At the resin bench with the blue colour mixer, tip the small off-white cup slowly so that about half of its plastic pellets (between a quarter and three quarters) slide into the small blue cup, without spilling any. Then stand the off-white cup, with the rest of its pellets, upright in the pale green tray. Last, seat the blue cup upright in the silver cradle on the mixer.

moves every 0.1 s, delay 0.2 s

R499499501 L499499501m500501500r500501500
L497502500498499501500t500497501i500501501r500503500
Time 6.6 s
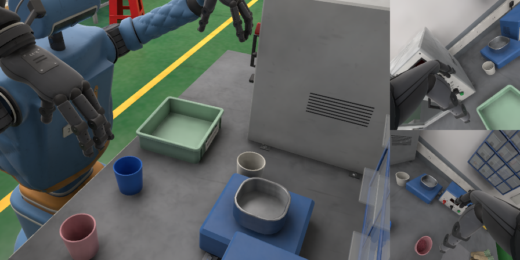C537 R453584362500600500589500454096t517487622i529606624m506607625r482607621e387592344 L520585466500600500411500546096t517513622i529394623m506393625r482393621e507587537

L493508498494498502500t500489503i500506502m500503501e500502509
L489514496491497502500t500496501i500502501m500502500e499503519
L485519495488495503500t500501500e499506523
L484523492486494505500e499508523
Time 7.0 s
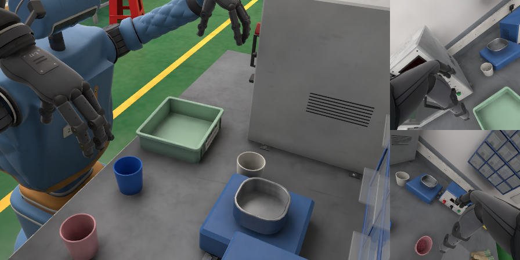C537 R453584362500600500589500454096t517487622i529606624m506607625r482607621e387592344 L517589465498600492410501543093t517506624i529398625m506395625r482396621e507588541

L486525490485494505500t500503499e501513519
L489526488484494505500e504520515
L492528486484494505500
R499498501 L497529482484495505500e508531504
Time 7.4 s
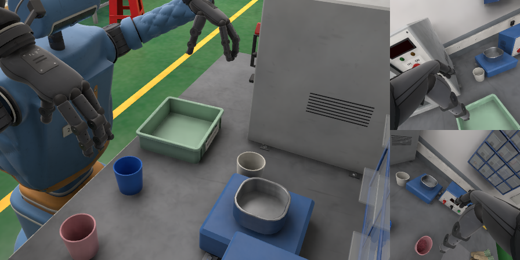C537 R453584362500600500589500454096t517487622i529606624m506607625r482607621e387592344 L511600459493595469406504534096t517510623i529398625m506396625r482396621e507593550

L502528478484494505500e508531499
L509529475485494505500e507530495
L518529471486495504500
L525527469488496503500
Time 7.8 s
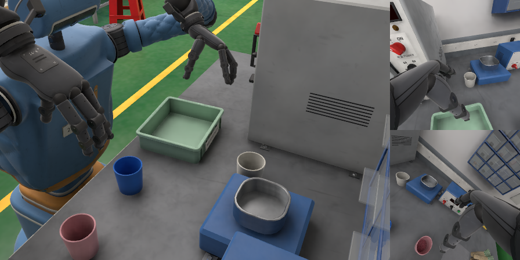C537 R453584362500600500589500454096t517487622i529606624m506607625r482607621e387592344 L512613449489584447403503525096t517510623i529398625m506396625r482396621e510606550

L528523469490496503500
L530521469491496502500
L531521469491496502500e504520481
L530519471492496502500
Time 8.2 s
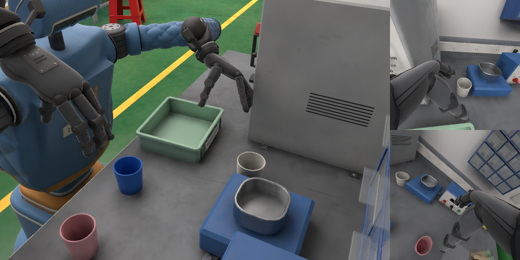C537 R453584362500600500589500454096t517487622i529606624m506607625r482607621e387592344 L525624434489574434402502519096t517510623i529398625m506396625r482396621e513617544

L527517475493497501500
L521513480494498501500
L515508486495498501500
L509503492497498500500
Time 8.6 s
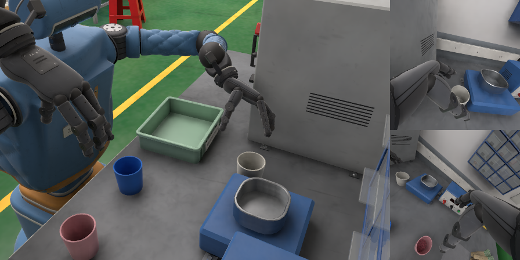C537 R453584362500600500589500454096t517487622i529606624m506607625r482607621e387592344 L536632422489566426401500515096t517510623i529398625m506396625r482396621e513624536

hold
hold
hold
hold
hold
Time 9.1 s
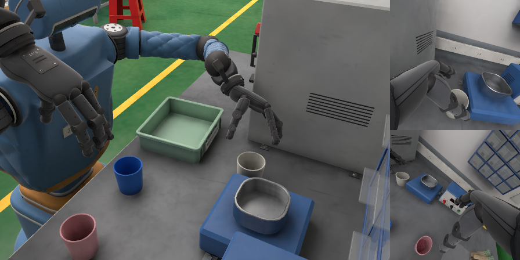C537 R453584362500600500589500454096t517487622i529606624m506607625r482607621e387592344 L539634419490564424401500513096t517510623i529398625m506396625r482396621e513626534

L499497502
hold
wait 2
L499507498
L498517495
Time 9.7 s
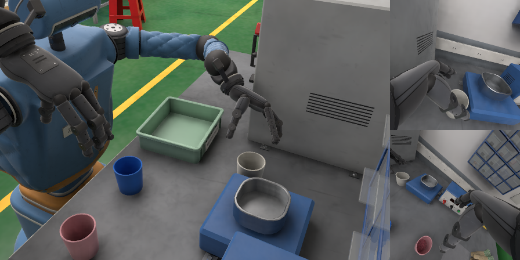C537 R453584362500600500589500454096t517487622i529606624m506607625r482607621e387592344 L539633420490564424401500513096t517510623i529398625m506396625r482396621e513626534

L498523493e499511495
L498524493e498511495
L498524494e498514494
L498524494e498514494
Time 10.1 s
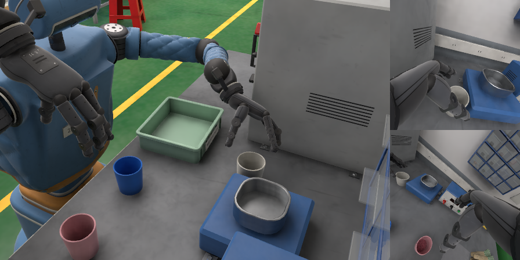C537 R453584362500600500589500454096t517487622i529606624m506607625r482607621e387592344 L538641417490565424401500513096t517510623i529398625m506396625r482396621e513630533

L499520494
L499513496
L499507499
hold
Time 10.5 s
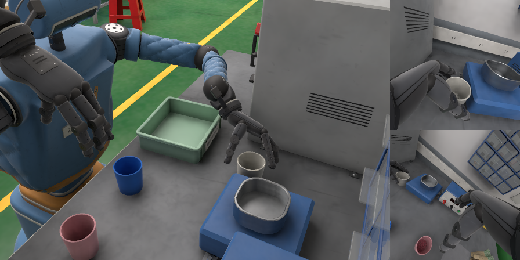C537 R453584361500600500589500454096t517487622i529606624m506607625r482607621e387592344 L538651414490564424401500513096t517510623i529398625m506396625r482396621e512635531

L499499501
Lt500493501i500502500m500503500r500503500
Lt500488501i499508500m500508500r501508500
Lt500485501i499510500m500512500r501512500
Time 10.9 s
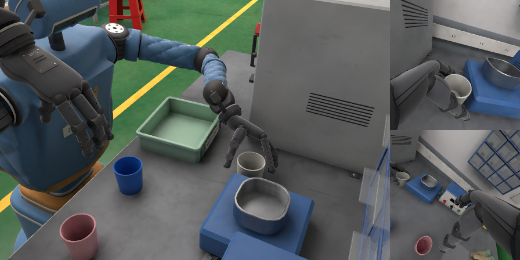C537 R453584362500600500589500454096t517487622i529606624m506607625r482607621e387592344 L538653414490564424401500513094t517508623i529399625m506396625r482397621e512636531

Lt500488500i500496499m500512500r501512500
Lt500495500i501491499m500511500r501511500
Lt500497500m500505500r500505500
Lt500496500i500501500m500499500r500498500
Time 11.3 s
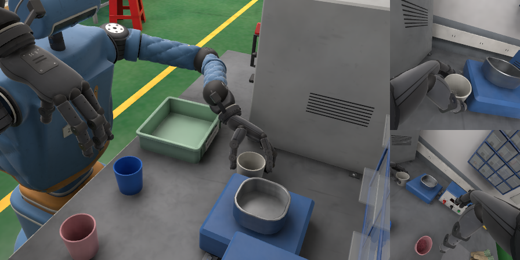C537 R453584362500600500589500454096t517487622i529606624m506607625r482607621e387592344 L538653414490564424401500513072t517493624i529399625m506411625r484412621e512636531

Lt500489500i500504501m500501500
Lt501482499i500506502m500503500
Lt501478498i500508502m500505500
hold
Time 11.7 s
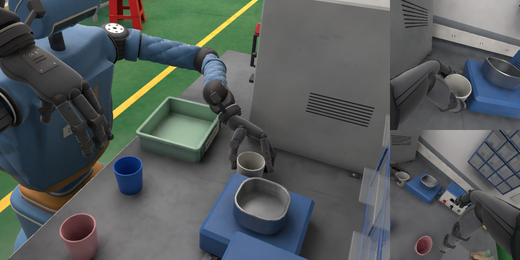C537 R453584362500600500589500454096t517487622i529606624m506607625r482607621e387592344 L538653414490564424401500513067t517490624i528402626m506411625r484410621e512636531

Lt501482497m500506499
hold
Lt501482498
hold
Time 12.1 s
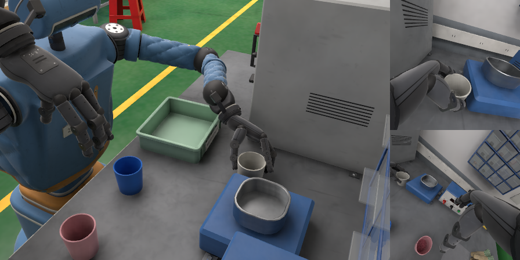C537 R453584362500600500589500454096t517487622i529606624m506607625r482607621e387592344 L538653414490564424401500513066t517489623i528402626m506411624r484410621e512636531

hold
hold
hold
L500486501500503499500
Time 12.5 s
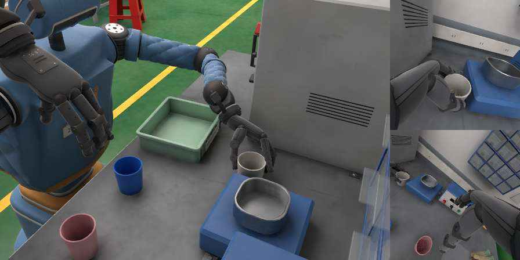C537 R453584362500600500589500454096t517487622i529606624m506607625r482607621e387592344 L538653414490564424401500513066t516489624i528402626m506411624r484410621e512636531

L500473501500505498500
L499459501500507497500
L498453500501510497500e504472499
L493455499501513497500t503481498e503471499
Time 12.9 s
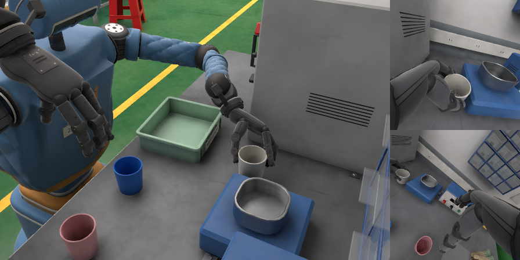C537 R453584362500600500589500454096t517487622i529606624m506607625r482607621e387592344 L538643414487565425402503520066t516489624i528403626m506411624r484410621e513631531

L486462499501516497500
L481473498501518497500
L479483497501519498500
L477491497501519498500
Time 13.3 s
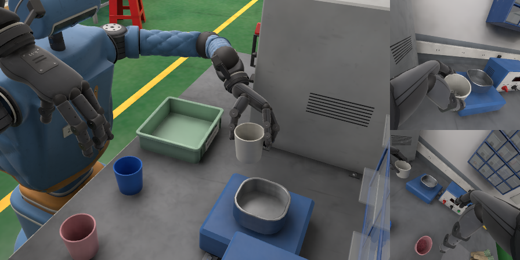C537 R453584362500600500589500454096t517487622i529606624m506607625r482607621e387592344 L532627413472567431410506542066t516489624i528403626m506411624r484410621e514620531

L475495497501519498500
L474497496501518499500
L474498496501518499500
L473500496501519498500
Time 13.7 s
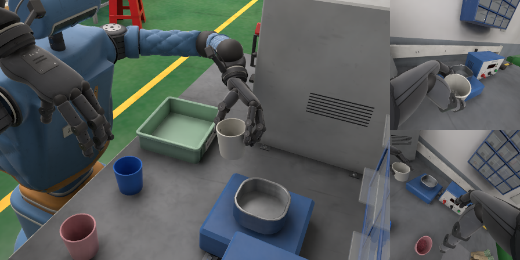C537 R453584362500600500589500454096t517487622i529606624m506607625r482607621e387592344 L521624411456569443426507566066t516489624i528403626m506411624r484410621e514620529

L473500496500518497500
L471499496500518496500
L470499496501518495500
L469499495501518494500
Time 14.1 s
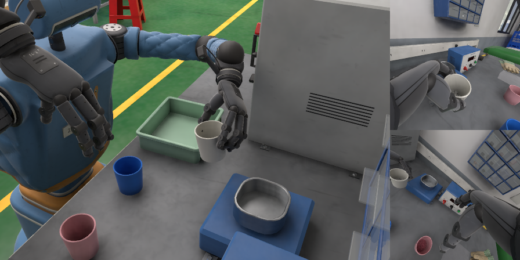C537 R453584362500600500589500454096t517487622i529606624m506607625r482607621e387592344 L508625410445572458448509585066t516489624i528403626m506411624r484410621e513622523

L468499495500517493500e497498483
L467499496499516492500
L466499496499516491500
L466500496500516490500
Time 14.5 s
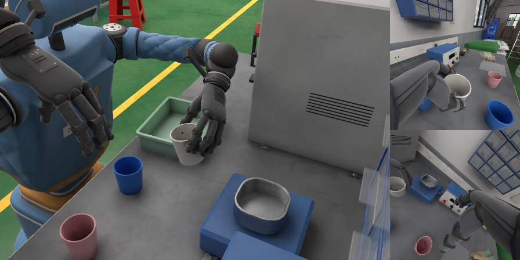C537 R453584362500600500589500454096t517487622i529606624m506607625r482607621e387592344 L494625408444578473473513595066t517489624i528403626m506411624r484410621e512622516

L466498496499515489500
L466498496498514489500
L468499497497513488500
L472501498497512486500
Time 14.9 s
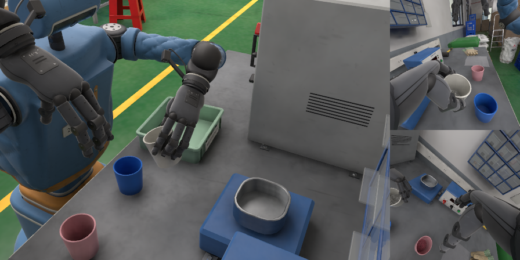C537 R453584361500600500589500454096t517487622i529606624m506607625r482607621e387592344 L479626406452586484499517598066t517489624i528403626m506411624r484410621e510620508

L477502499495509485500e498491492
L483502500493506484500t503481498i500506501
L488502502493504484500
L492503502492502484500
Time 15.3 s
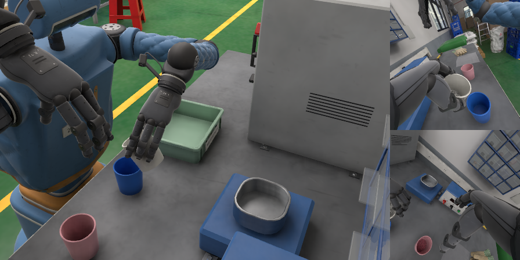C537 R453584361500600500589500454096t517487622i529606624m506607625r482607621e387592344 L470628405471594483518522596066t517489624i528403626m506411624r484410621e509616505

L496504502491501484500
L498504503492500485500
L497503503493500487500
L497502502494500490500
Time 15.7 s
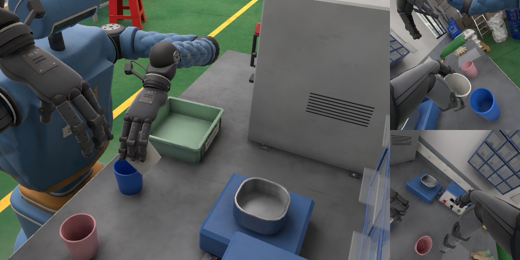C537 R453584361500600500589500454096t517487622i529606624m506607625r482607621e387592344 L469630405494596472526529592065t518488624i528404626m506410624r484410621e510615507

L498501502496500494500
L499500502498500497500t500483498i500505501m500507500
hold
hold
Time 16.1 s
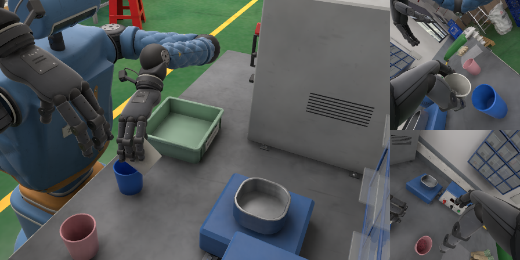C537 R453584361500600500589500454096t517487622i529606624m506607625r482607621e387592344 L468631405504594465529532590065t518488624i528404626m506410624r484410621e510615508

hold
hold
hold
hold
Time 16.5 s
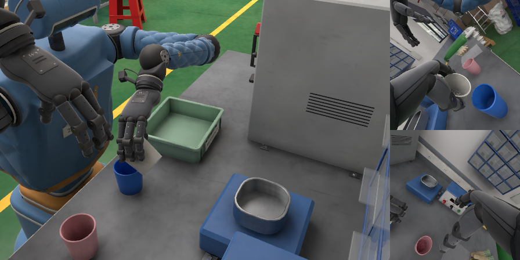C537 R453584361500600500589500454096t517487622i529606624m506607625r482607621e387592344 L468631405504594466529532590065t517488624i528404626m506410624r484410621e510615508

hold
hold
hold
hold
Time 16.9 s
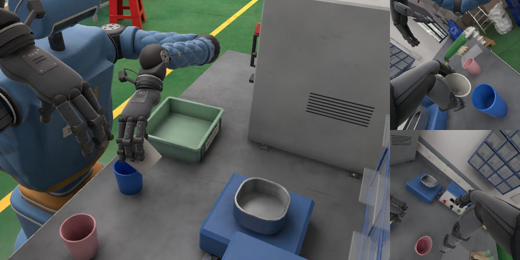C537 R453584361500600500589500454096t517487622i529606624m506607625r482607621e387592344 L468631405504594466529532590065t517488624i528404626m506410625r484410621e510615508

hold
hold
hold
hold
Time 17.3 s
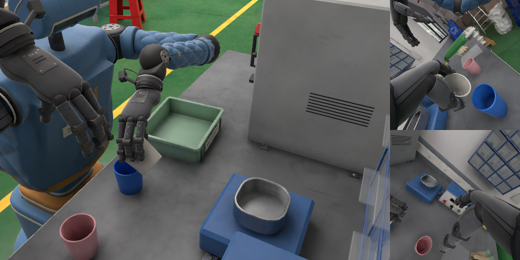C537 R453584361500600500589500454096t517487622i529606624m506607625r482607621e387592344 L468631405504594466529532590065t517488624i528404626m506410625r484410621e510615508

L499501502498500496500
L499503503496500492500
L498505504494500490500
L497505504493500489500i501504501
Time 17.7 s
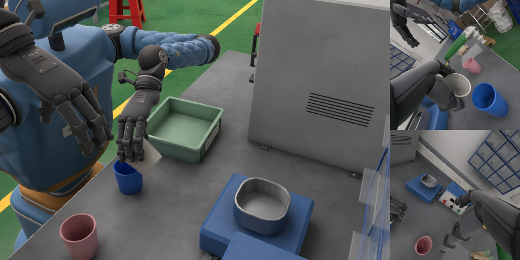C537 R453584361500600500589500454096t517487622i529606624m506607625r482607621e387592344 L468632405510592463531533589065t517488624i528404626m506410625r484410621e510615508

L497505504494499488500
L498505504494499488500
L497503504494500490500
L497502504494500490500e501503503
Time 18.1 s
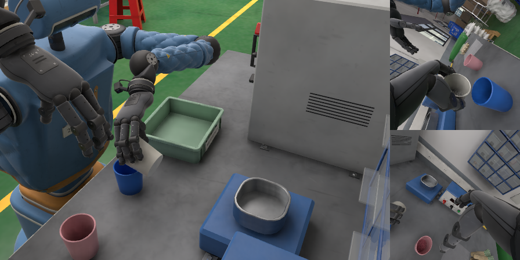C537 R453584361500600500589500454096t517487622i529606624m506607625r482607621e387592344 L468635406526585454536536586065t517488624i528402626m506410625r484410621e511617509

L496501503494500490500
L496500503495500490500
L496500503495501491500
L497500503495500492500
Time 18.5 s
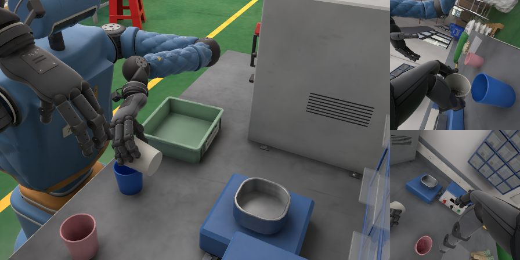C537 R453584361500600500589500454096t517487622i529606624m506607625r482607621e387592344 L467636407538576447542537583065t517488624i528402626m506410625r484410621e511619509

L497500503496500492500
L496499503496500492500
L496498503496500493500
L496498503496500493500
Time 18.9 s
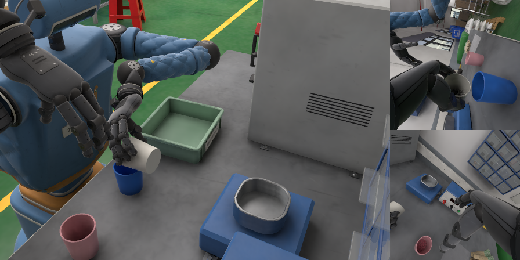C537 R453584361500600500589500454096t517487622i529606624m506607625r482607621e387592344 L466636407547566442546537580065t517488624i528402626m506410625r484410621e511621508

L497498503497500493500
L497498502497500495500
L498498502498500497500
L499499502
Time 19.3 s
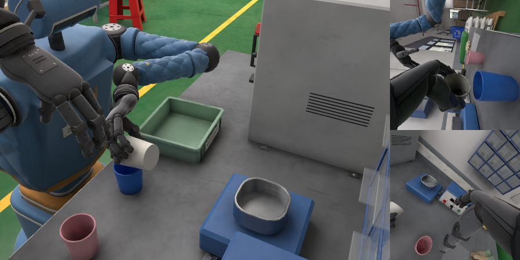C537 R453584361500600500589500454096t517487622i529606624m506607625r482607621e387592344 L465635408553559438550537578065t517488624i528402626m506410625r484410621e510622507

hold
hold
hold
hold
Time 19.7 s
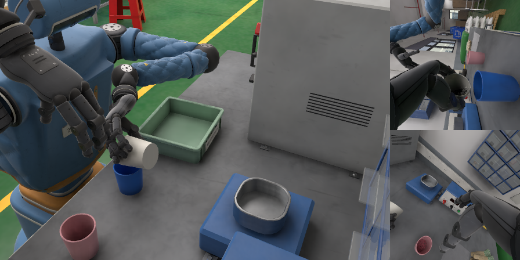C537 R453584361500600500589500454096t517487622i529606624m506607625r482607621e387592344 L465635408553558438550537578065t517488624i528402626m506410625r484410621e510622507

hold
hold
Li501505501
Li501505501
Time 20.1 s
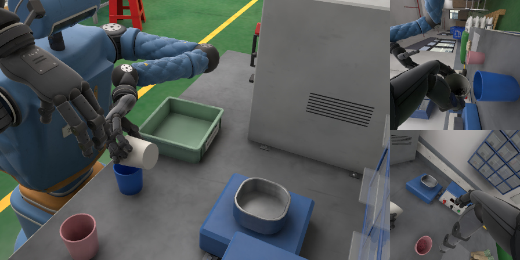C537 R453584361500600500589500454096t517487622i529606624m506607625r482607621e387592344 L465635408553558438550537578065t517488624i528402626m506410625r484410621e510622507

Li501505501
Li501505501
Li501505501
Li501504501
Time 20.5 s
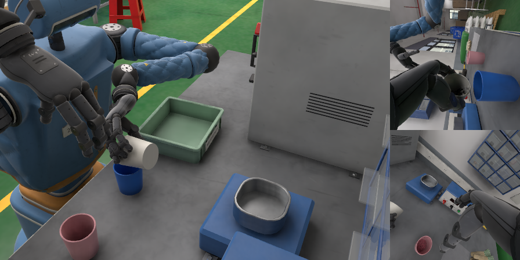C537 R453584361500600500589500454096t517487622i529606624m506607625r482607621e387592344 L465635408553558438550537578065t517488624i528403626m506410625r484410621e510622507

Li501504501
Lt500484498i501504501
Li501505501
Li501505501
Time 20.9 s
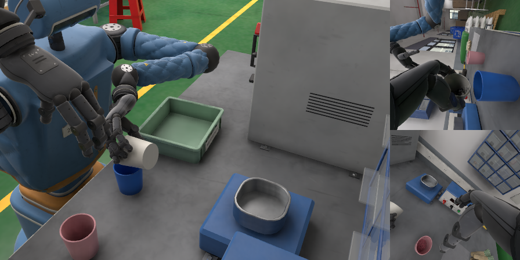C537 R453584361500600500589500454096t517487622i529606624m506607625r482607621e387592344 L465635408553558438550537578065t517488624i528402626m506410625r484410621e510622507

Lt501484498i501505501
Li501504501m499508500
Li501504501
Li501505501
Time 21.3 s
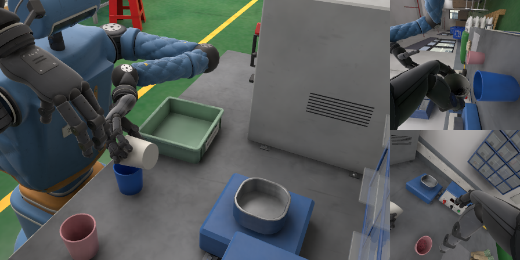C537 R453584361500600500589500454096t517487622i529606624m506607625r482607621e387592344 L465635408553558438550537578065t516488624i528403626m506409625r484410621e510622507

L498499502499500498500i501505501
L497499502497501495500i501505501
L495499503494501490500i501504501
L494499505492500486500i501504501m499509500
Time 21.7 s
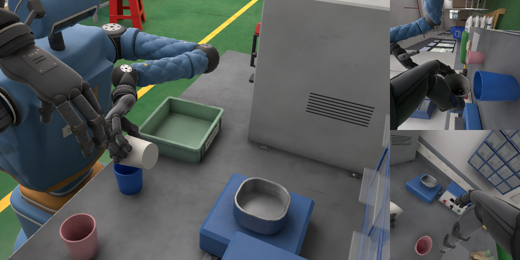C537 R453584361500600500589500454096t517487622i529606624m506607625r482607621e387592344 L465635408555555437552537577065t516488624i528403626m506409625r484410621e510623507

L496499503496500493500i501505501m499509500e500503499
L501498500503500506500i501505501m499508499e502494504
L504497499505500510500i501505501m499508499
Lt502484498i501504501m499508499
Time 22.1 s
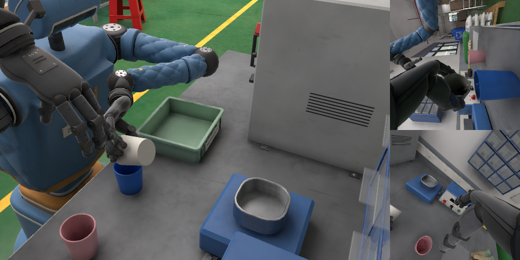C537 R453584361500600500589500454096t517487622i529606624m506607625r482607621e387592344 L464635408558548435555536576065t516488624i528403626m506410625r484410621e510624507

L500499501501500501500i501504501m499508500
Li501504501m499508500
Lt501484498i501505501m499508500
Li501505501m499508499
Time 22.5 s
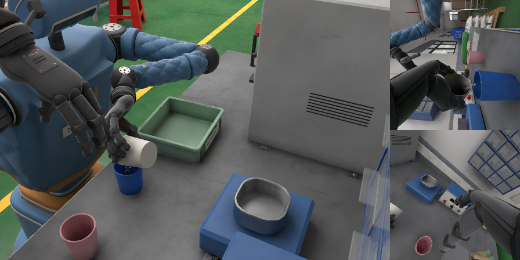C537 R453584361500600500589500454096t517487622i529606624m506607625r482607621e387592344 L465635408556553436553536576065t517488624i528402626m506410625r484410621e510623507

Li501505501m499508499
Li501505501m499508499
Li501504501m499508500
Li501504501m499508500
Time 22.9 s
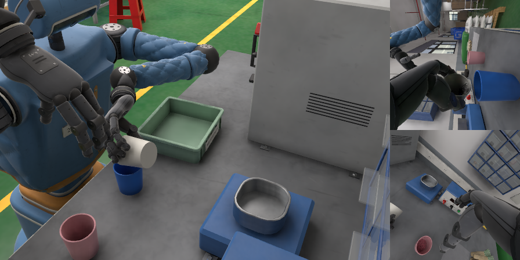C537 R453584361500600500589500454096t517487622i529606624m506607625r482607621e387592344 L464635408556553436553536576065t517488624i528403626m506410625r484410621e510623507

Lt500484498i501504501m499508500
L500498502499500499500i501505501m499509499
L500498502499500498500i501505501m499509499
L497499503496500493500i501505501m499509499
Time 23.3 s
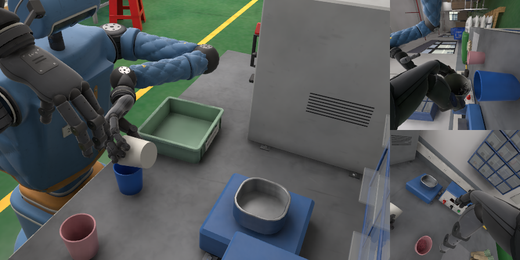C537 R453584361500600500589500454096t517487622i529606624m506607625r482607621e387592344 L465635408556552436553537576065t517487624i528402626m506409625r484410621e510623507

L494499504493500487500t501484498i501504501m499508500
L497499503496500493500i501504501m499508500
L502498500503500506500i501504501m499508499
L504497499505500510500i501505501m499509499
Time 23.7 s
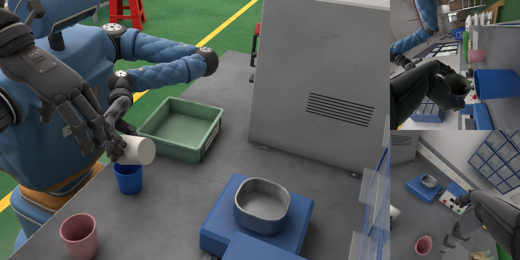C537 R453584361500600500589500454096t517487622i529606624m506607625r482607621e387592344 L463635409561541433558535574065t517487624i528402626m506409625r484410621e510625506

Li501505501m499509499
L500499501501500501500i501505501m499508500
Li501504501m499508500
Li501504501m499509500
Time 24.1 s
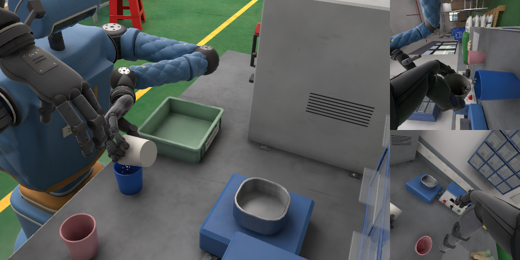C537 R453584361500600500589500454096t517487622i529606624m506607625r482607621e387592344 L464635408557550435554536576065t517487624i528403626m506410625r484410621e510624507

Li501504501m499509499
Li501505501m499509499
Li501505501m499509499
Li501505501m499508499
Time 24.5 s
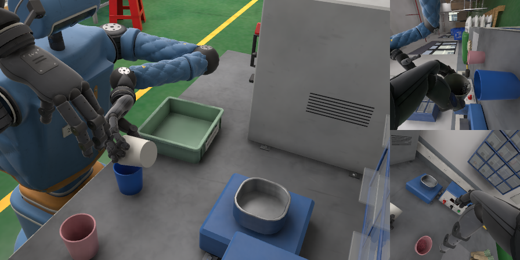C537 R453584361500600500589500454096t517487622i529606624m506607625r482607621e387592344 L465635408557550435554536576065t517487624i528402626m506410625r484410621e510624507

Li501504501m499508499
Li501504501m499508500
Li501504501m499509500
Li501505501m499509500
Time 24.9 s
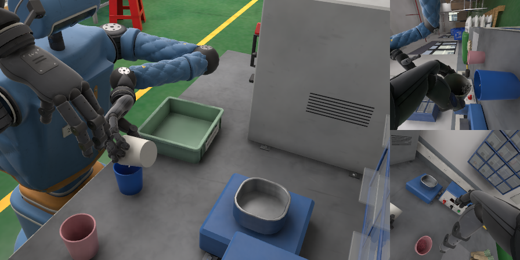C537 R453584361500600500589500454096t517487622i529606624m506607625r482607621e387592344 L464635408557550435554536576065t517487624i528402626m506409625r484410621e510624507

Li501505501m499509499
Li501505501m499509499
Li501504501m499509499
Li501504501m499508499
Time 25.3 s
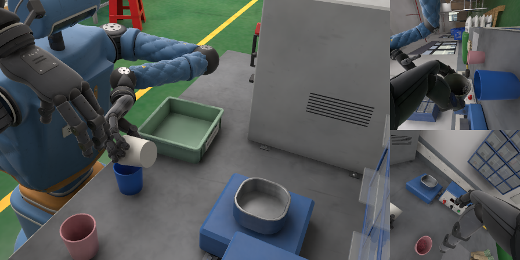C537 R453584361500600500589500454096t517487622i529606624m506607625r482607621e387592344 L464635408557550435554536576065t517487624i528403626m506410625r484410621e510624507

Li501504501m499508499
Li501505501m499508499
Li501505501m499509500
L501498501501500503500i501505501m499509500
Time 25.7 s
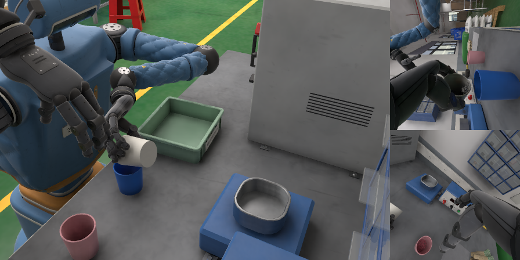C537 R453584361500600500589500454096t517487622i529606624m506607625r482607621e387592344 L464635408557550435554536576065t517487624i528402626m506409625r484410621e510624507

L502498500503500507500i501504501m499509500
L503497499505500510500i501504501m499509499e502491504
L504497499507500512500i501504501m499509499
L504496498508499514500i501505501m499509499
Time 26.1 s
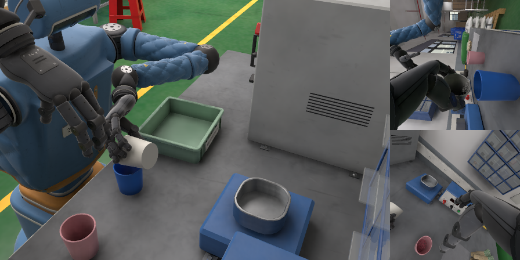C537 R453584361500600500589500454096t517487622i529606624m506607625r482607621e387592344 L465635408552558438551537578065t517487624i528402626m506409625r484410621e510622508

L504495498508499516500i501505501m499508499
L504495499509500516500i501504501m499508499
L505494499509500516500i501504501m499509499
L504492499508500516500i501504501m499509500
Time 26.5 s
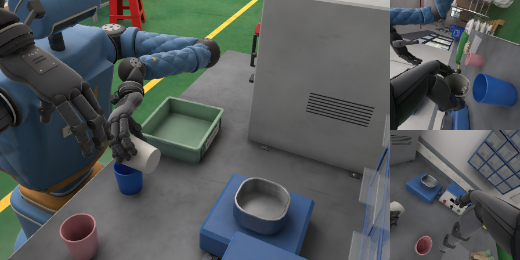C537 R453584361500600500589500454096t517487622i529606624m506607625r482607621e387592344 L467635407537577448542537583065t517487624i528403626m506409625r484410621e511617509

L503492499508500515500i501505501m499508500
L503489499508500515500i501505501m499508499
L503488500508500516500i501505501m499509499
L503487501508500516500i501504501m499509499
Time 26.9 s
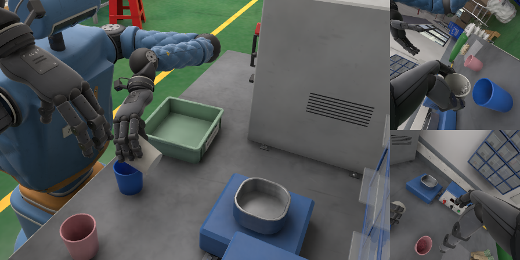C537 R453584361500600500589500454096t517487622i529606624m506607625r482607621e387592344 L468632406517590459533534588065t517487624i528403626m506409625r484410621e511614510

L502488503508500515500i501504501m499509500e499495499
L503488506509500515500i501504501m499509500
L505489510509500516500i501505501m499509499
L506492515508500516500i501505501m499509499
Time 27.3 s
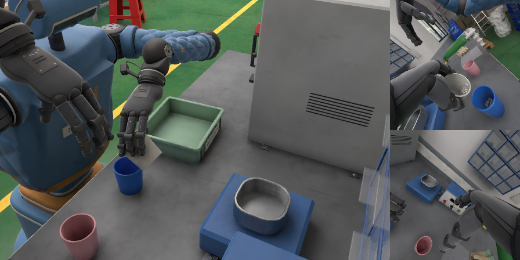C537 R453584361500600500589500454096t517487622i529606624m506607625r482607621e387592344 L469627407494596472525529592065t517487624i528402626m506409625r484410621e510611509

L508494520508500515500i501504501m499509499
L509496526509500515500i501504501m499508499
L510497530509500516500i501504501m499508499
L511499534509500516500i501505501m499509499
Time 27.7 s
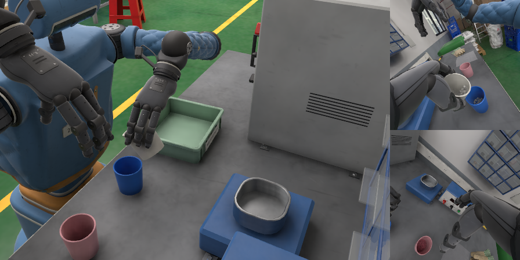C537 R453584361500600500589500454096t517487622i529606624m506607625r482607621e387592344 L472625416471594485519521596065t517487624i528402626m506409625r484410621e512615514

L512501538509500516500i501505501m499509499
L514503542508500515500i501505501m499509500e503514532
L515505546508500515500i501504501m499509500e501514536
L515506548508500515500i501504501m499509500
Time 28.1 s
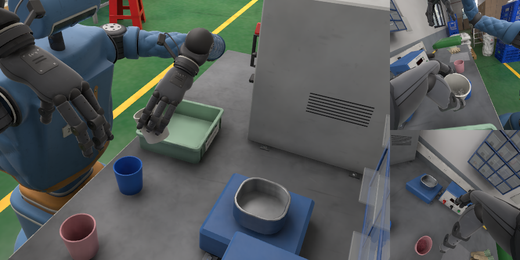C537 R453584361500600500589500454096t517487622i529606624m506607625r482607621e387592344 L477625433449586497515513598065t517487624i528403626m506409625r484410621e514621527

L515508549508500513500i501504501m499509499
L514510546507500511500i501505501m499509499
L512509541506501509500i501505501m499509499
L509507532504501506500t502484498i501504501m499509499
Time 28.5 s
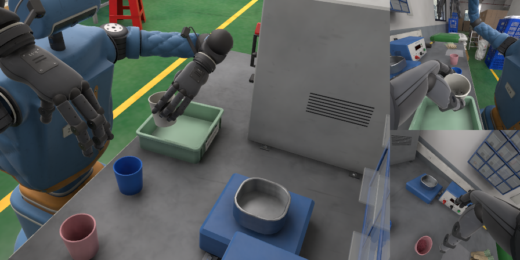C537 R453584362500600500589500454096t517487622i529606624m506607625r482607621e387592344 L483629454432573505512504599065t517487624i528402626m506409625r484410621e512628544

L506505522503500504500i501504501m499509499e496502516
L503503512i501504501m499509499
L501500504501500501500i501505501m499508499
L499499501t501484498i501505501m499508499
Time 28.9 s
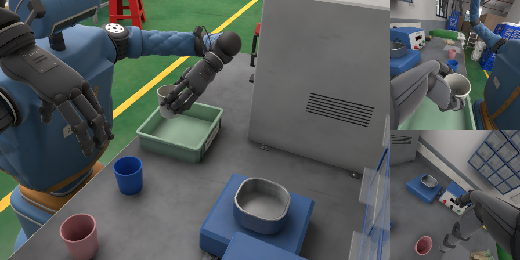C537 R453584362500600500589500454096t517487622i529606624m506607625r482607621e387592344 L486631464427568509513501599065t517487624i528402626m506410625r484410621e510630553

Li501505501m499508499
Li501504501m499509500
Li502504501m499509500
Li502504501m499509500
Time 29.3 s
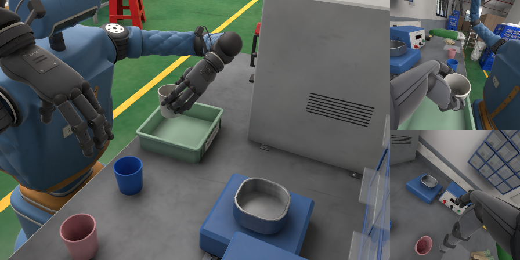C537 R453584362500600500589500454096t517487622i529606624m506607625r482607621e387592344 L486631464427567509513500599065t517487624i528403626m506409625r484410621e510630553

L499499500i501505501m499509499
Li501505501m499509499
Li502505501m499509499
Li502504501m499508499
Li502504501m499509499
L499503501i502504501m499509499
L499514501i502505501m499509499
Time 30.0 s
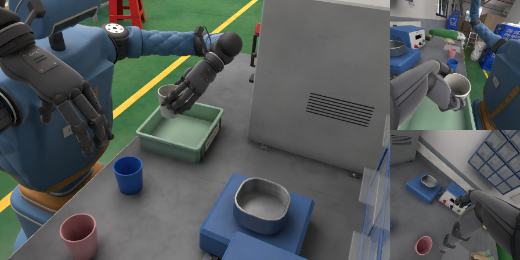C537 R453584362500600500589500454096t517487622i529606624m506607625r482607621e387592344 L486631464427567509513500599065t517487624i528402626m506409625r484410621e510630553

L499525501i502505501m499509499
L499531501500501499500i502504501m499508500
L499530501t500484498i502504501m499508500
L499524501i502504501m499509500
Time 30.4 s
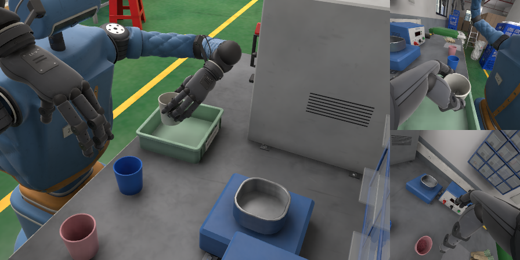C537 R453584362500600500589500454096t517487622i529606624m506607625r482607621e387592344 L486642464427568510513500599065t517487624i528403626m506409625r484410621e509635554

L499517501499500500500t501485498i502505501m499509499
L499512501i502505501m499509499
L499508501i502505501m499509499e499501500
L499503500i502504501m499509499
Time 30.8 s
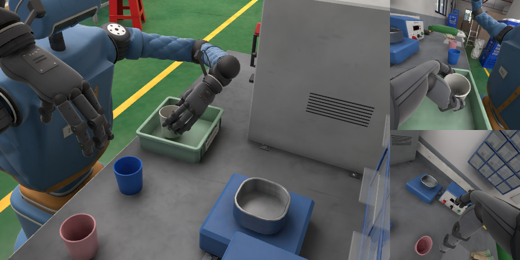C537 R453584362500600500589500454096t517487622i529606624m506607625r482607621e387592344 L486651464427568509514501599065t516487624i528403626m506409625r484410621e507639555

Li502504501m499509500
Li502504501m499509500
Li502505501m499509499
Lt501491500i501503501m499505500
L499498501t500498500i500501500m500501500
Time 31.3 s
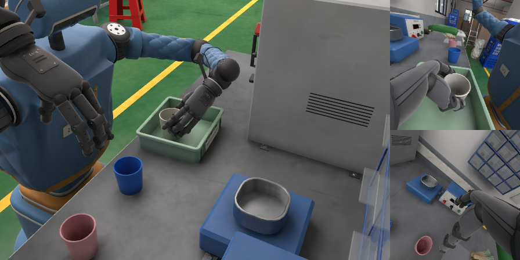C537 R453584362500600500589500454096t517487622i529606624m506607625r482607621e387592344 L486652464427568509514501599065t517487624i528402626m506409625r484410621e507639556

L500498501500499500500t500501500i500499500m500499500r500499500
Lm500498500r500498500
Lt500499500i500498500m500497500r500497500
Lt500501500i500498499m500496500r500497500
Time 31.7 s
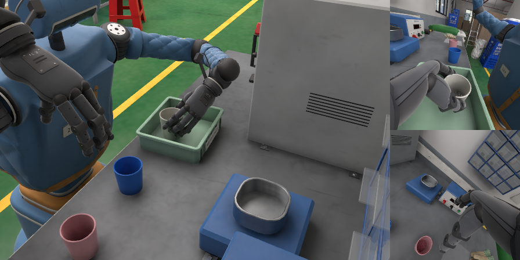C537 R453584362500600500589500454096t517487622i529606624m506607625r482607621e387592344 L486652464427568509513501599070t517491624i528400626m506408625r483409621e507639556

L499495501t500510500i500496499m500493500r499493500
L499485501t500517499i501493498
L499475501
L499470500t500506500
L499470500m500500499
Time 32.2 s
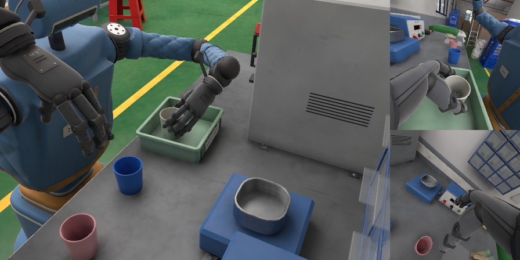C537 R453584362500600500589500454096t517487622i529606624m506607625r482607621e387592344 L486647464427568509513501599089t517503624i529396624m506401625r483402621e508637555

L499475501
L499483501t500499500i500501500
Li500502501
Li500503501
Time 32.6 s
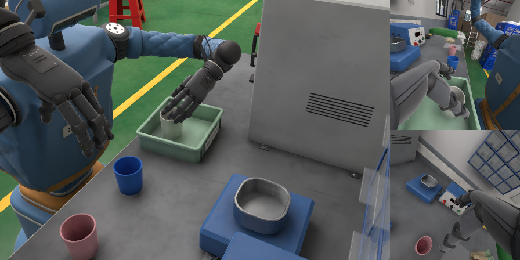C537 R453584362500600500589500454096t517487622i529606624m506607625r482607621e387592344 L486636464427568509513501599093t517506624i529394623m506401624r483401621e509633553

Li500503501
Li500504501
R499501503500499500500t500501500i500499500r500497500 L499497502i500504500
R500508509501495500500t500508502i500496501m500497500e496504498 L498495504i500503500
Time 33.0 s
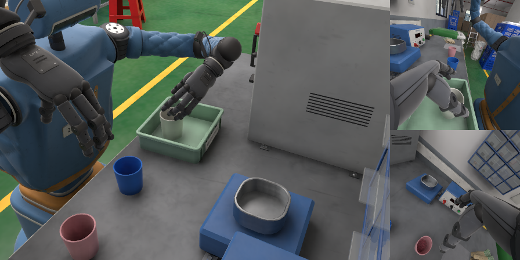C537 R453584362500600500589500454096t517487622i529606624m506607625r482607621e387592344 L486635464427568509513501599090t517506624i529398625m506401624r483401621e509632553

R501516516503490500500t500501500i500498501m500499500 L496492507
R502523521505487499500t500499500m500498500 L494487511
R503528526505485499500t500498500 L494483516e498490511
R503531528505483500500 L492479519
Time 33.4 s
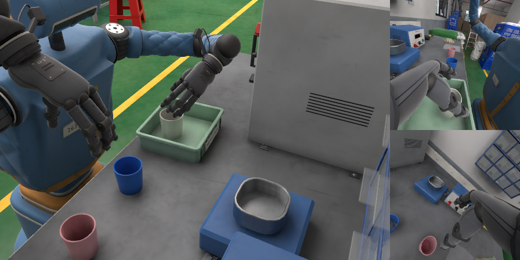C537 R454591368500600504594501466096t517490623i529604624m506605625r482604621e384596343 L485632467427568509513501599088t517506624i528401625m506401624r483401621e509631556

R503532530506482500500 L491477521
R503534531506482500500 L491476521
R503536533506482500500 L492478521
R504537534506483500500 L492480518
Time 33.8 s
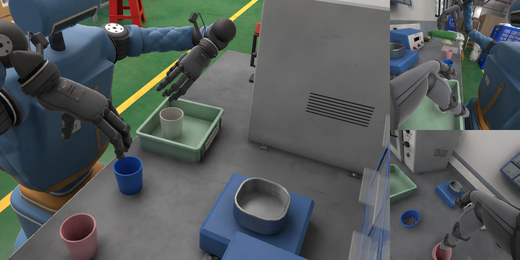C537 R456606381498599512600503493096t517490623i529603624m506604625r482604621e383605340 L482623476427568509513501599088t517506624i528401625m506401624r483401621e507626563

R504538535506483499500e501519498 L494483515
R504539535506483499500 L495488510
R504538534505485500500 L497493506
R504535532505487500500
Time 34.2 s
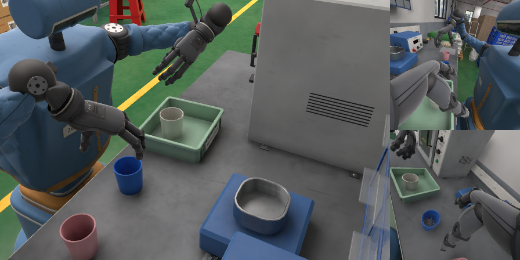C537 R458623397494598519598502520096t517490623i529603624m506604625r482604621e384614340 L479616482427568509513501599088t517506624i528401625m506401624r483401621e505624567

R503529527504489499500 L499498501
R502521520503492500500
R501513513502495500500
R500505506
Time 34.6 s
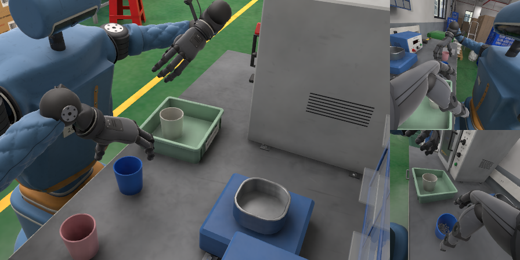C537 R460637409490597524593500536096t517490623i529603624m506604625r482604621e389621340 L479615483427568509513501599088t517506624i528401625m506401624r483401621e505623567

hold
R499499500500500500500
R499499500
R499502500
R499509500
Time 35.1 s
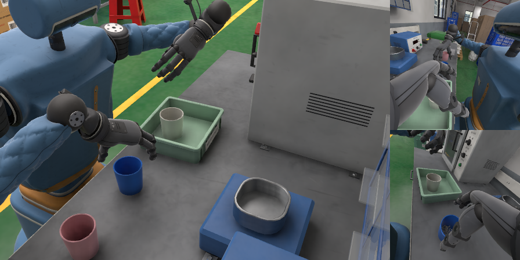C537 R460639410490597524592500538096t517490623i529603624m506604625r482604621e390622340 L479615483427568509513501599088t517506624i528401625m506401624r483401621e505623567

R499516501
R500520501
R499521501
R499517501
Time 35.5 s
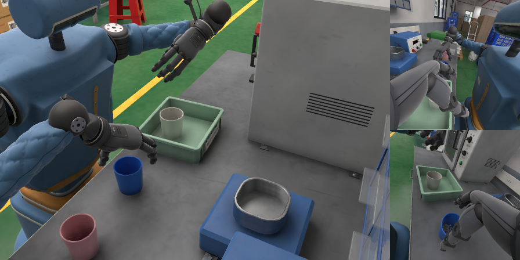C537 R460644410490597524592500538096t517490623i529603624m506604625r482604621e388626340 L479615483427568509513501599088t517506624i528401625m506401624r483401621e505623567

R499511501
hold
hold
Rt500505501i500497500m500498500r500499500
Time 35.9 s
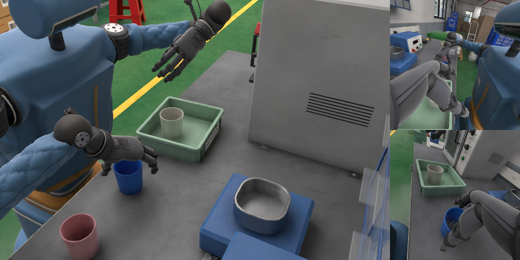C537 R460651411490597524592500538096t517490623i529603624m506604625r482604621e387628340 L479615483427568509513501599088t517506624i528401625m506401624r483401621e505623567

Rt500510501i499492500m500493500r501493500
R499499500500499500500t500514500i499488500m500488500r501488500
Rt500511500i499488500m500488500r501488500
Rt500505500i500495500m500488500r501489500
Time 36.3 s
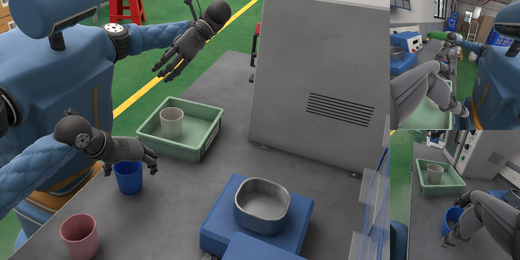C537 R460651411490597524592500539079t517500624i528594625m506597625r483596621e387628340 L479615483427568509513501599088t517506624i528401625m506401624r483401621e505623567

Rt500505500i500495500m500495500r500495500
Rt500503500i500499500m500499500r500496500
Rt500508500i500497500r500496500
Rt500515499i500494500m500497499
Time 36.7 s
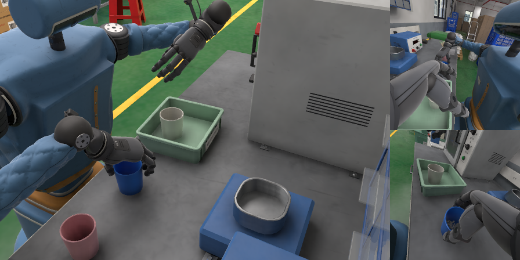C537 R460651411490597524592500539065t517506624i527587625m506588625r484587621e387628340 L479615483427568509513501599088t517506624i528401625m506401624r483401621e505623567

Rt501520499i499491500m500495500
Rt501515499m500493500
Rt501512499m500493500r500497500
Rt500509499i500495500m500494500
Rt500507500i500496500m500495500r500499500
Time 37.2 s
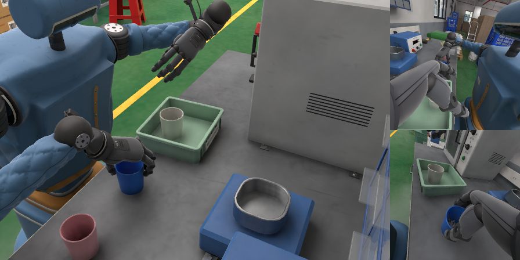C537 R460651411490597524592500539060t517510624i527585625m506589625r484583621e387628340 L479615483427568509513501599088t517506624i528401625m506401624r483401621e505623567

R499499501t500506500i500497500
R499498501m500494500
R499490500500502500500t501513499i500494500m500493499r500499500e502493500
R499479500500503500500t502520498i499491500m500491499r500498500
R501467500500505500500
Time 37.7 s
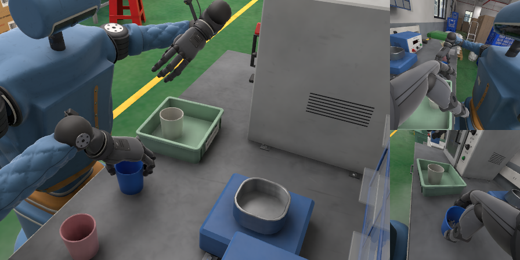C537 R460650411490597524593500538060t517510624i527584625m506589625r484583621e387627340 L479615483427568509513501599088t517506624i528401625m506401624r483401621e505623567

R503459499500507500500i499491499m500491499
R509455496500509500500r500498500
R517456492500511499500
R527463488500513499500
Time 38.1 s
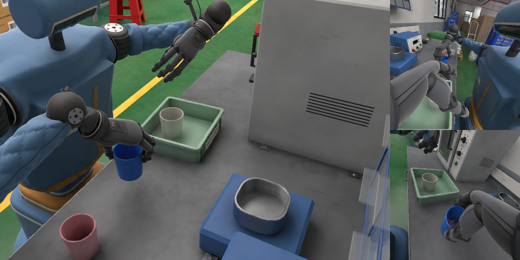C537 R463633409493597525596500528059t517510624i527583625m506588625r484582621e392619341 L479615483427568509513501599088t517506624i528401625m506401624r483401621e505623567

R535472484499514500500e523484507
R540481481499514500500e522486508
R542487480500514499500
R543490480500515499500
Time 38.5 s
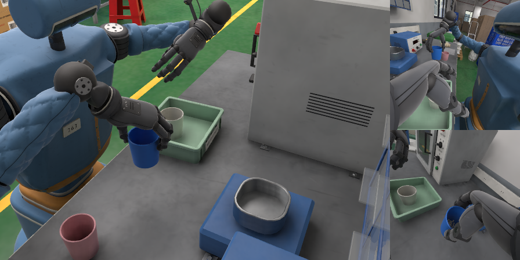C537 R478621402498597526600500507059t517510624i527583625m506588625r484582621e401612344 L479615483427568509513501599088t517506624i528401625m506401624r483401621e505623567

R543492480499515499500
R543492480499514499500
R544493480499514499500
R544495480499513499500
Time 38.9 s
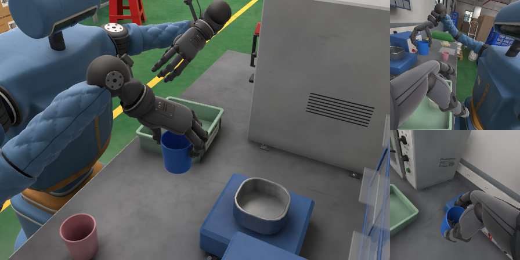C537 R497617393504597525599500485059t517510624i527583625m506588625r484582621e412608349 L479615483427568509513501599088t517506624i528401625m506401624r483401621e505623567

R544496480500512499500
R544498479500512499500
R543499479499511499500
R540501481499509499500
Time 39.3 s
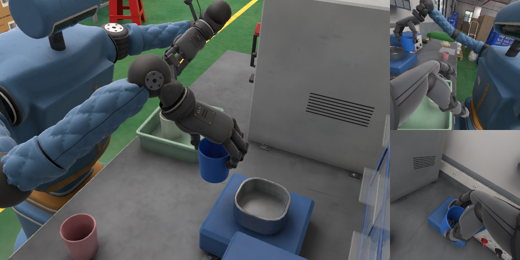C537 R518615384508597524594500467059t517510624i527583625m506588625r484582621e424604357 L479615483427568509513501599088t517506624i528401625m506401624r483401621e505623567

R535502484499508499500
R527501487499506498500
R518501491499504498500
R509500494499503499500
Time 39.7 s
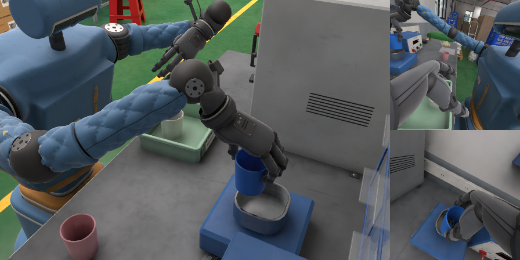C537 R534616376511597523590500456059t517510624i527583625m506588625r484582621e434601367 L479615483427568509513501599088t517506624i528401625m506401624r483401621e505623567

hold
R499499500
hold
hold
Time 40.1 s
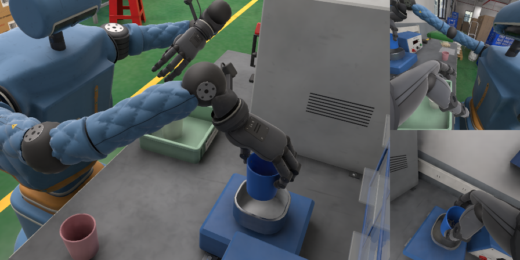C537 R537616375513597522588499453059t517510624i527583625m506588625r484582621e436601370 L479615483427568509513501599088t517506624i528401625m506401624r483401621e505623567

L499499500
hold
R497497500
hold
hold
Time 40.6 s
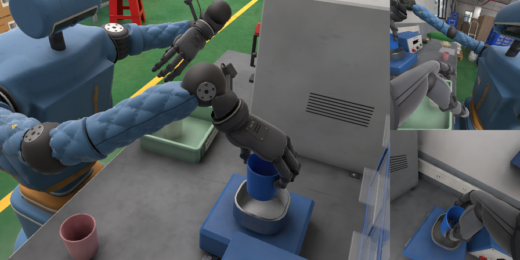C537 R537616375513597522588499453059t517510624i527583625m506588625r484582621e436601370 L479615483427568509513501599088t517506624i528401625m506401624r483401621e505623567

hold
R499508500499500500500
R500518500498500501500
R501523499497499502500
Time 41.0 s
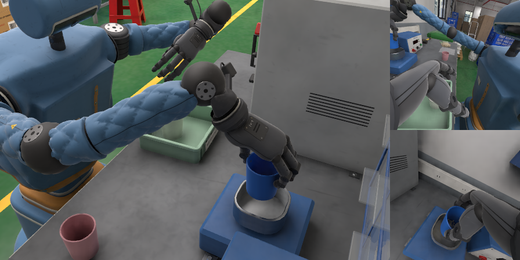C537 R536616375513597521588499453059t517510624i527583625m506588625r484582621e436601369 L479615483427568509513501599088t517506624i528401625m506401624r483401621e505623567

R501522499497499501500
R500517500498500501500
R499512500
R499509501
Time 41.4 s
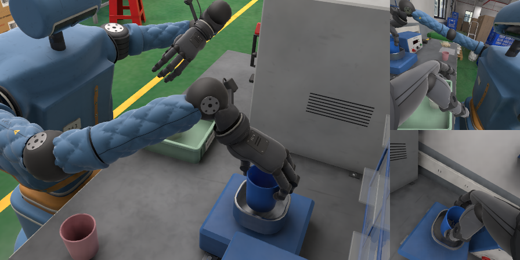C537 R537627374510598518589499454059t517510624i527583625m506588625r484582621e436606368 L479615483427568509513501599088t517506624i528401625m506401624r483401621e505623567

R498507500
R498503500
hold
Rt500520498i500492500
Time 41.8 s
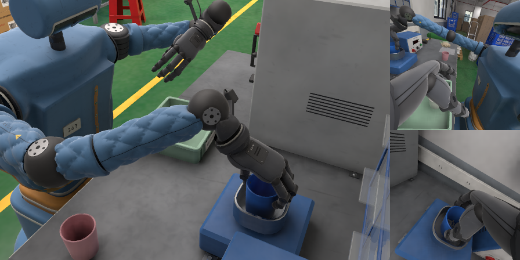C537 R537631374510598517589499454059t517510624i527583625m506588625r484582621e436608368 L479615483427568509513501599088t517506624i528401625m506401624r483401621e505623567

hold
Rt500515499i500494500m500493500
R499499500t500505500i500498500m500498500r500499500
Rt501499500i500501500m500501500r500501500
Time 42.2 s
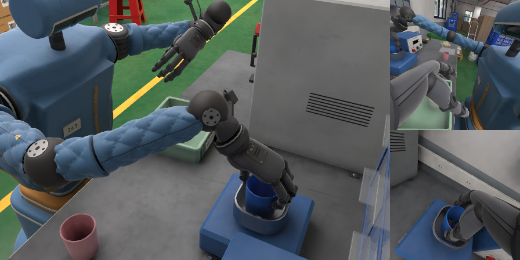C537 R538631374510598517589499454060t517510624i527583625m506589625r484582621e436608368 L479615483427568509513501599088t517506624i528401625m506401624r483401621e505623567

Rt501499500m500501500
Rt500499500i500502500m500502500r500502500
Rt500498500i500502500m500502500r500503500
R499497500t500494500i501507500m500505500r499508500
R498486500t500488500i501512500m500510500r499513500
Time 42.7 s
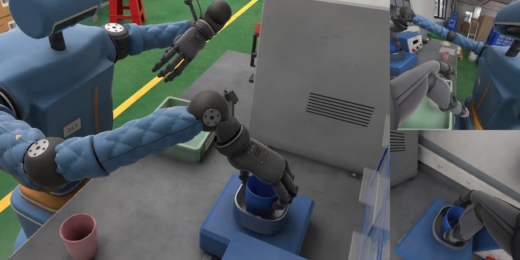C537 R538631374510598517589499454064t517507624i527586625m506591625r484584621e436608368 L479615483427568509513501599088t517506624i528401625m506401624r483401621e505623567

R497473501t500489500i501511500m500509500r499512500
R492463502m500504500
R485458503m500499500
R471464507m500499500
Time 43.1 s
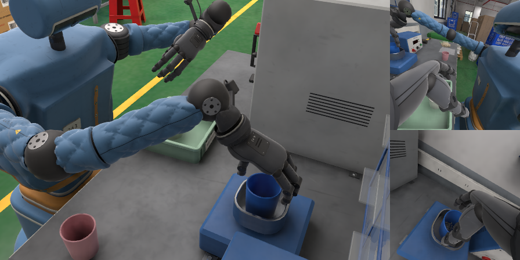C537 R537621375510598517589499454088t517495624i528598625m506600625r483598622e436602370 L479615483427568509513501599088t517506624i528401625m506401624r483401621e505623567

R458475511
R454482511
R458485511
R468489509
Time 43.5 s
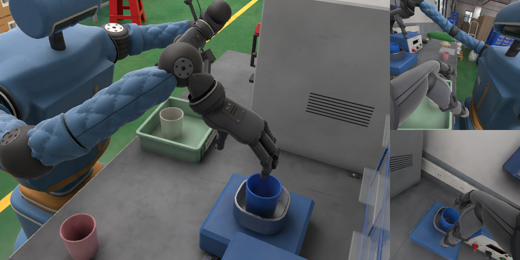C537 R521609379511598517589498454088t517495624i528599625m506599625r483598621e426598361 L479615483427568509513501599088t517506624i528401625m506401624r483401621e505623567

R478493506
R488496503
hold
hold
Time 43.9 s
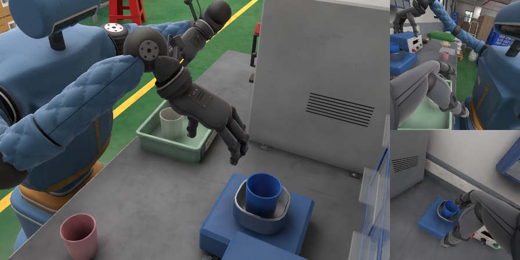C537 R511606382510598517589499454088t517495624i528599625m506599625r483598621e421597357 L479615483427568509513501599088t517506624i528401625m506401624r483401621e505623567

hold
hold
hold
hold
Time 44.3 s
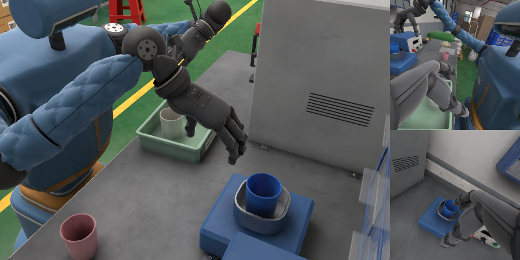C537 R511606382510598517589499454088t517495624i528599625m506599625r483598621e421597357 L479615483427568509513501599088t517506624i528401625m506401624r483401621e505623567

hold
hold
hold
hold
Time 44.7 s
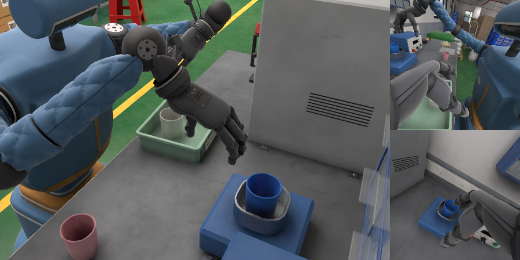C537 R511606382510598517589499454088t517495624i528599625m506599625r483598621e421597357 L479615483427568509513501599088t517506624i528401625m506401624r483401621e505623567

hold
hold
hold
hold
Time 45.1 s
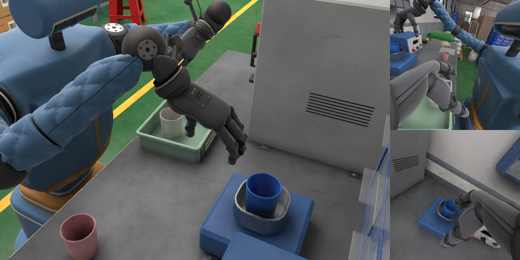C537 R511606382510598517589499454088t517495624i528599625m506599625r483598621e421597357 L479615483427568509513501599088t517506624i528401625m506401624r483401621e505623567

done
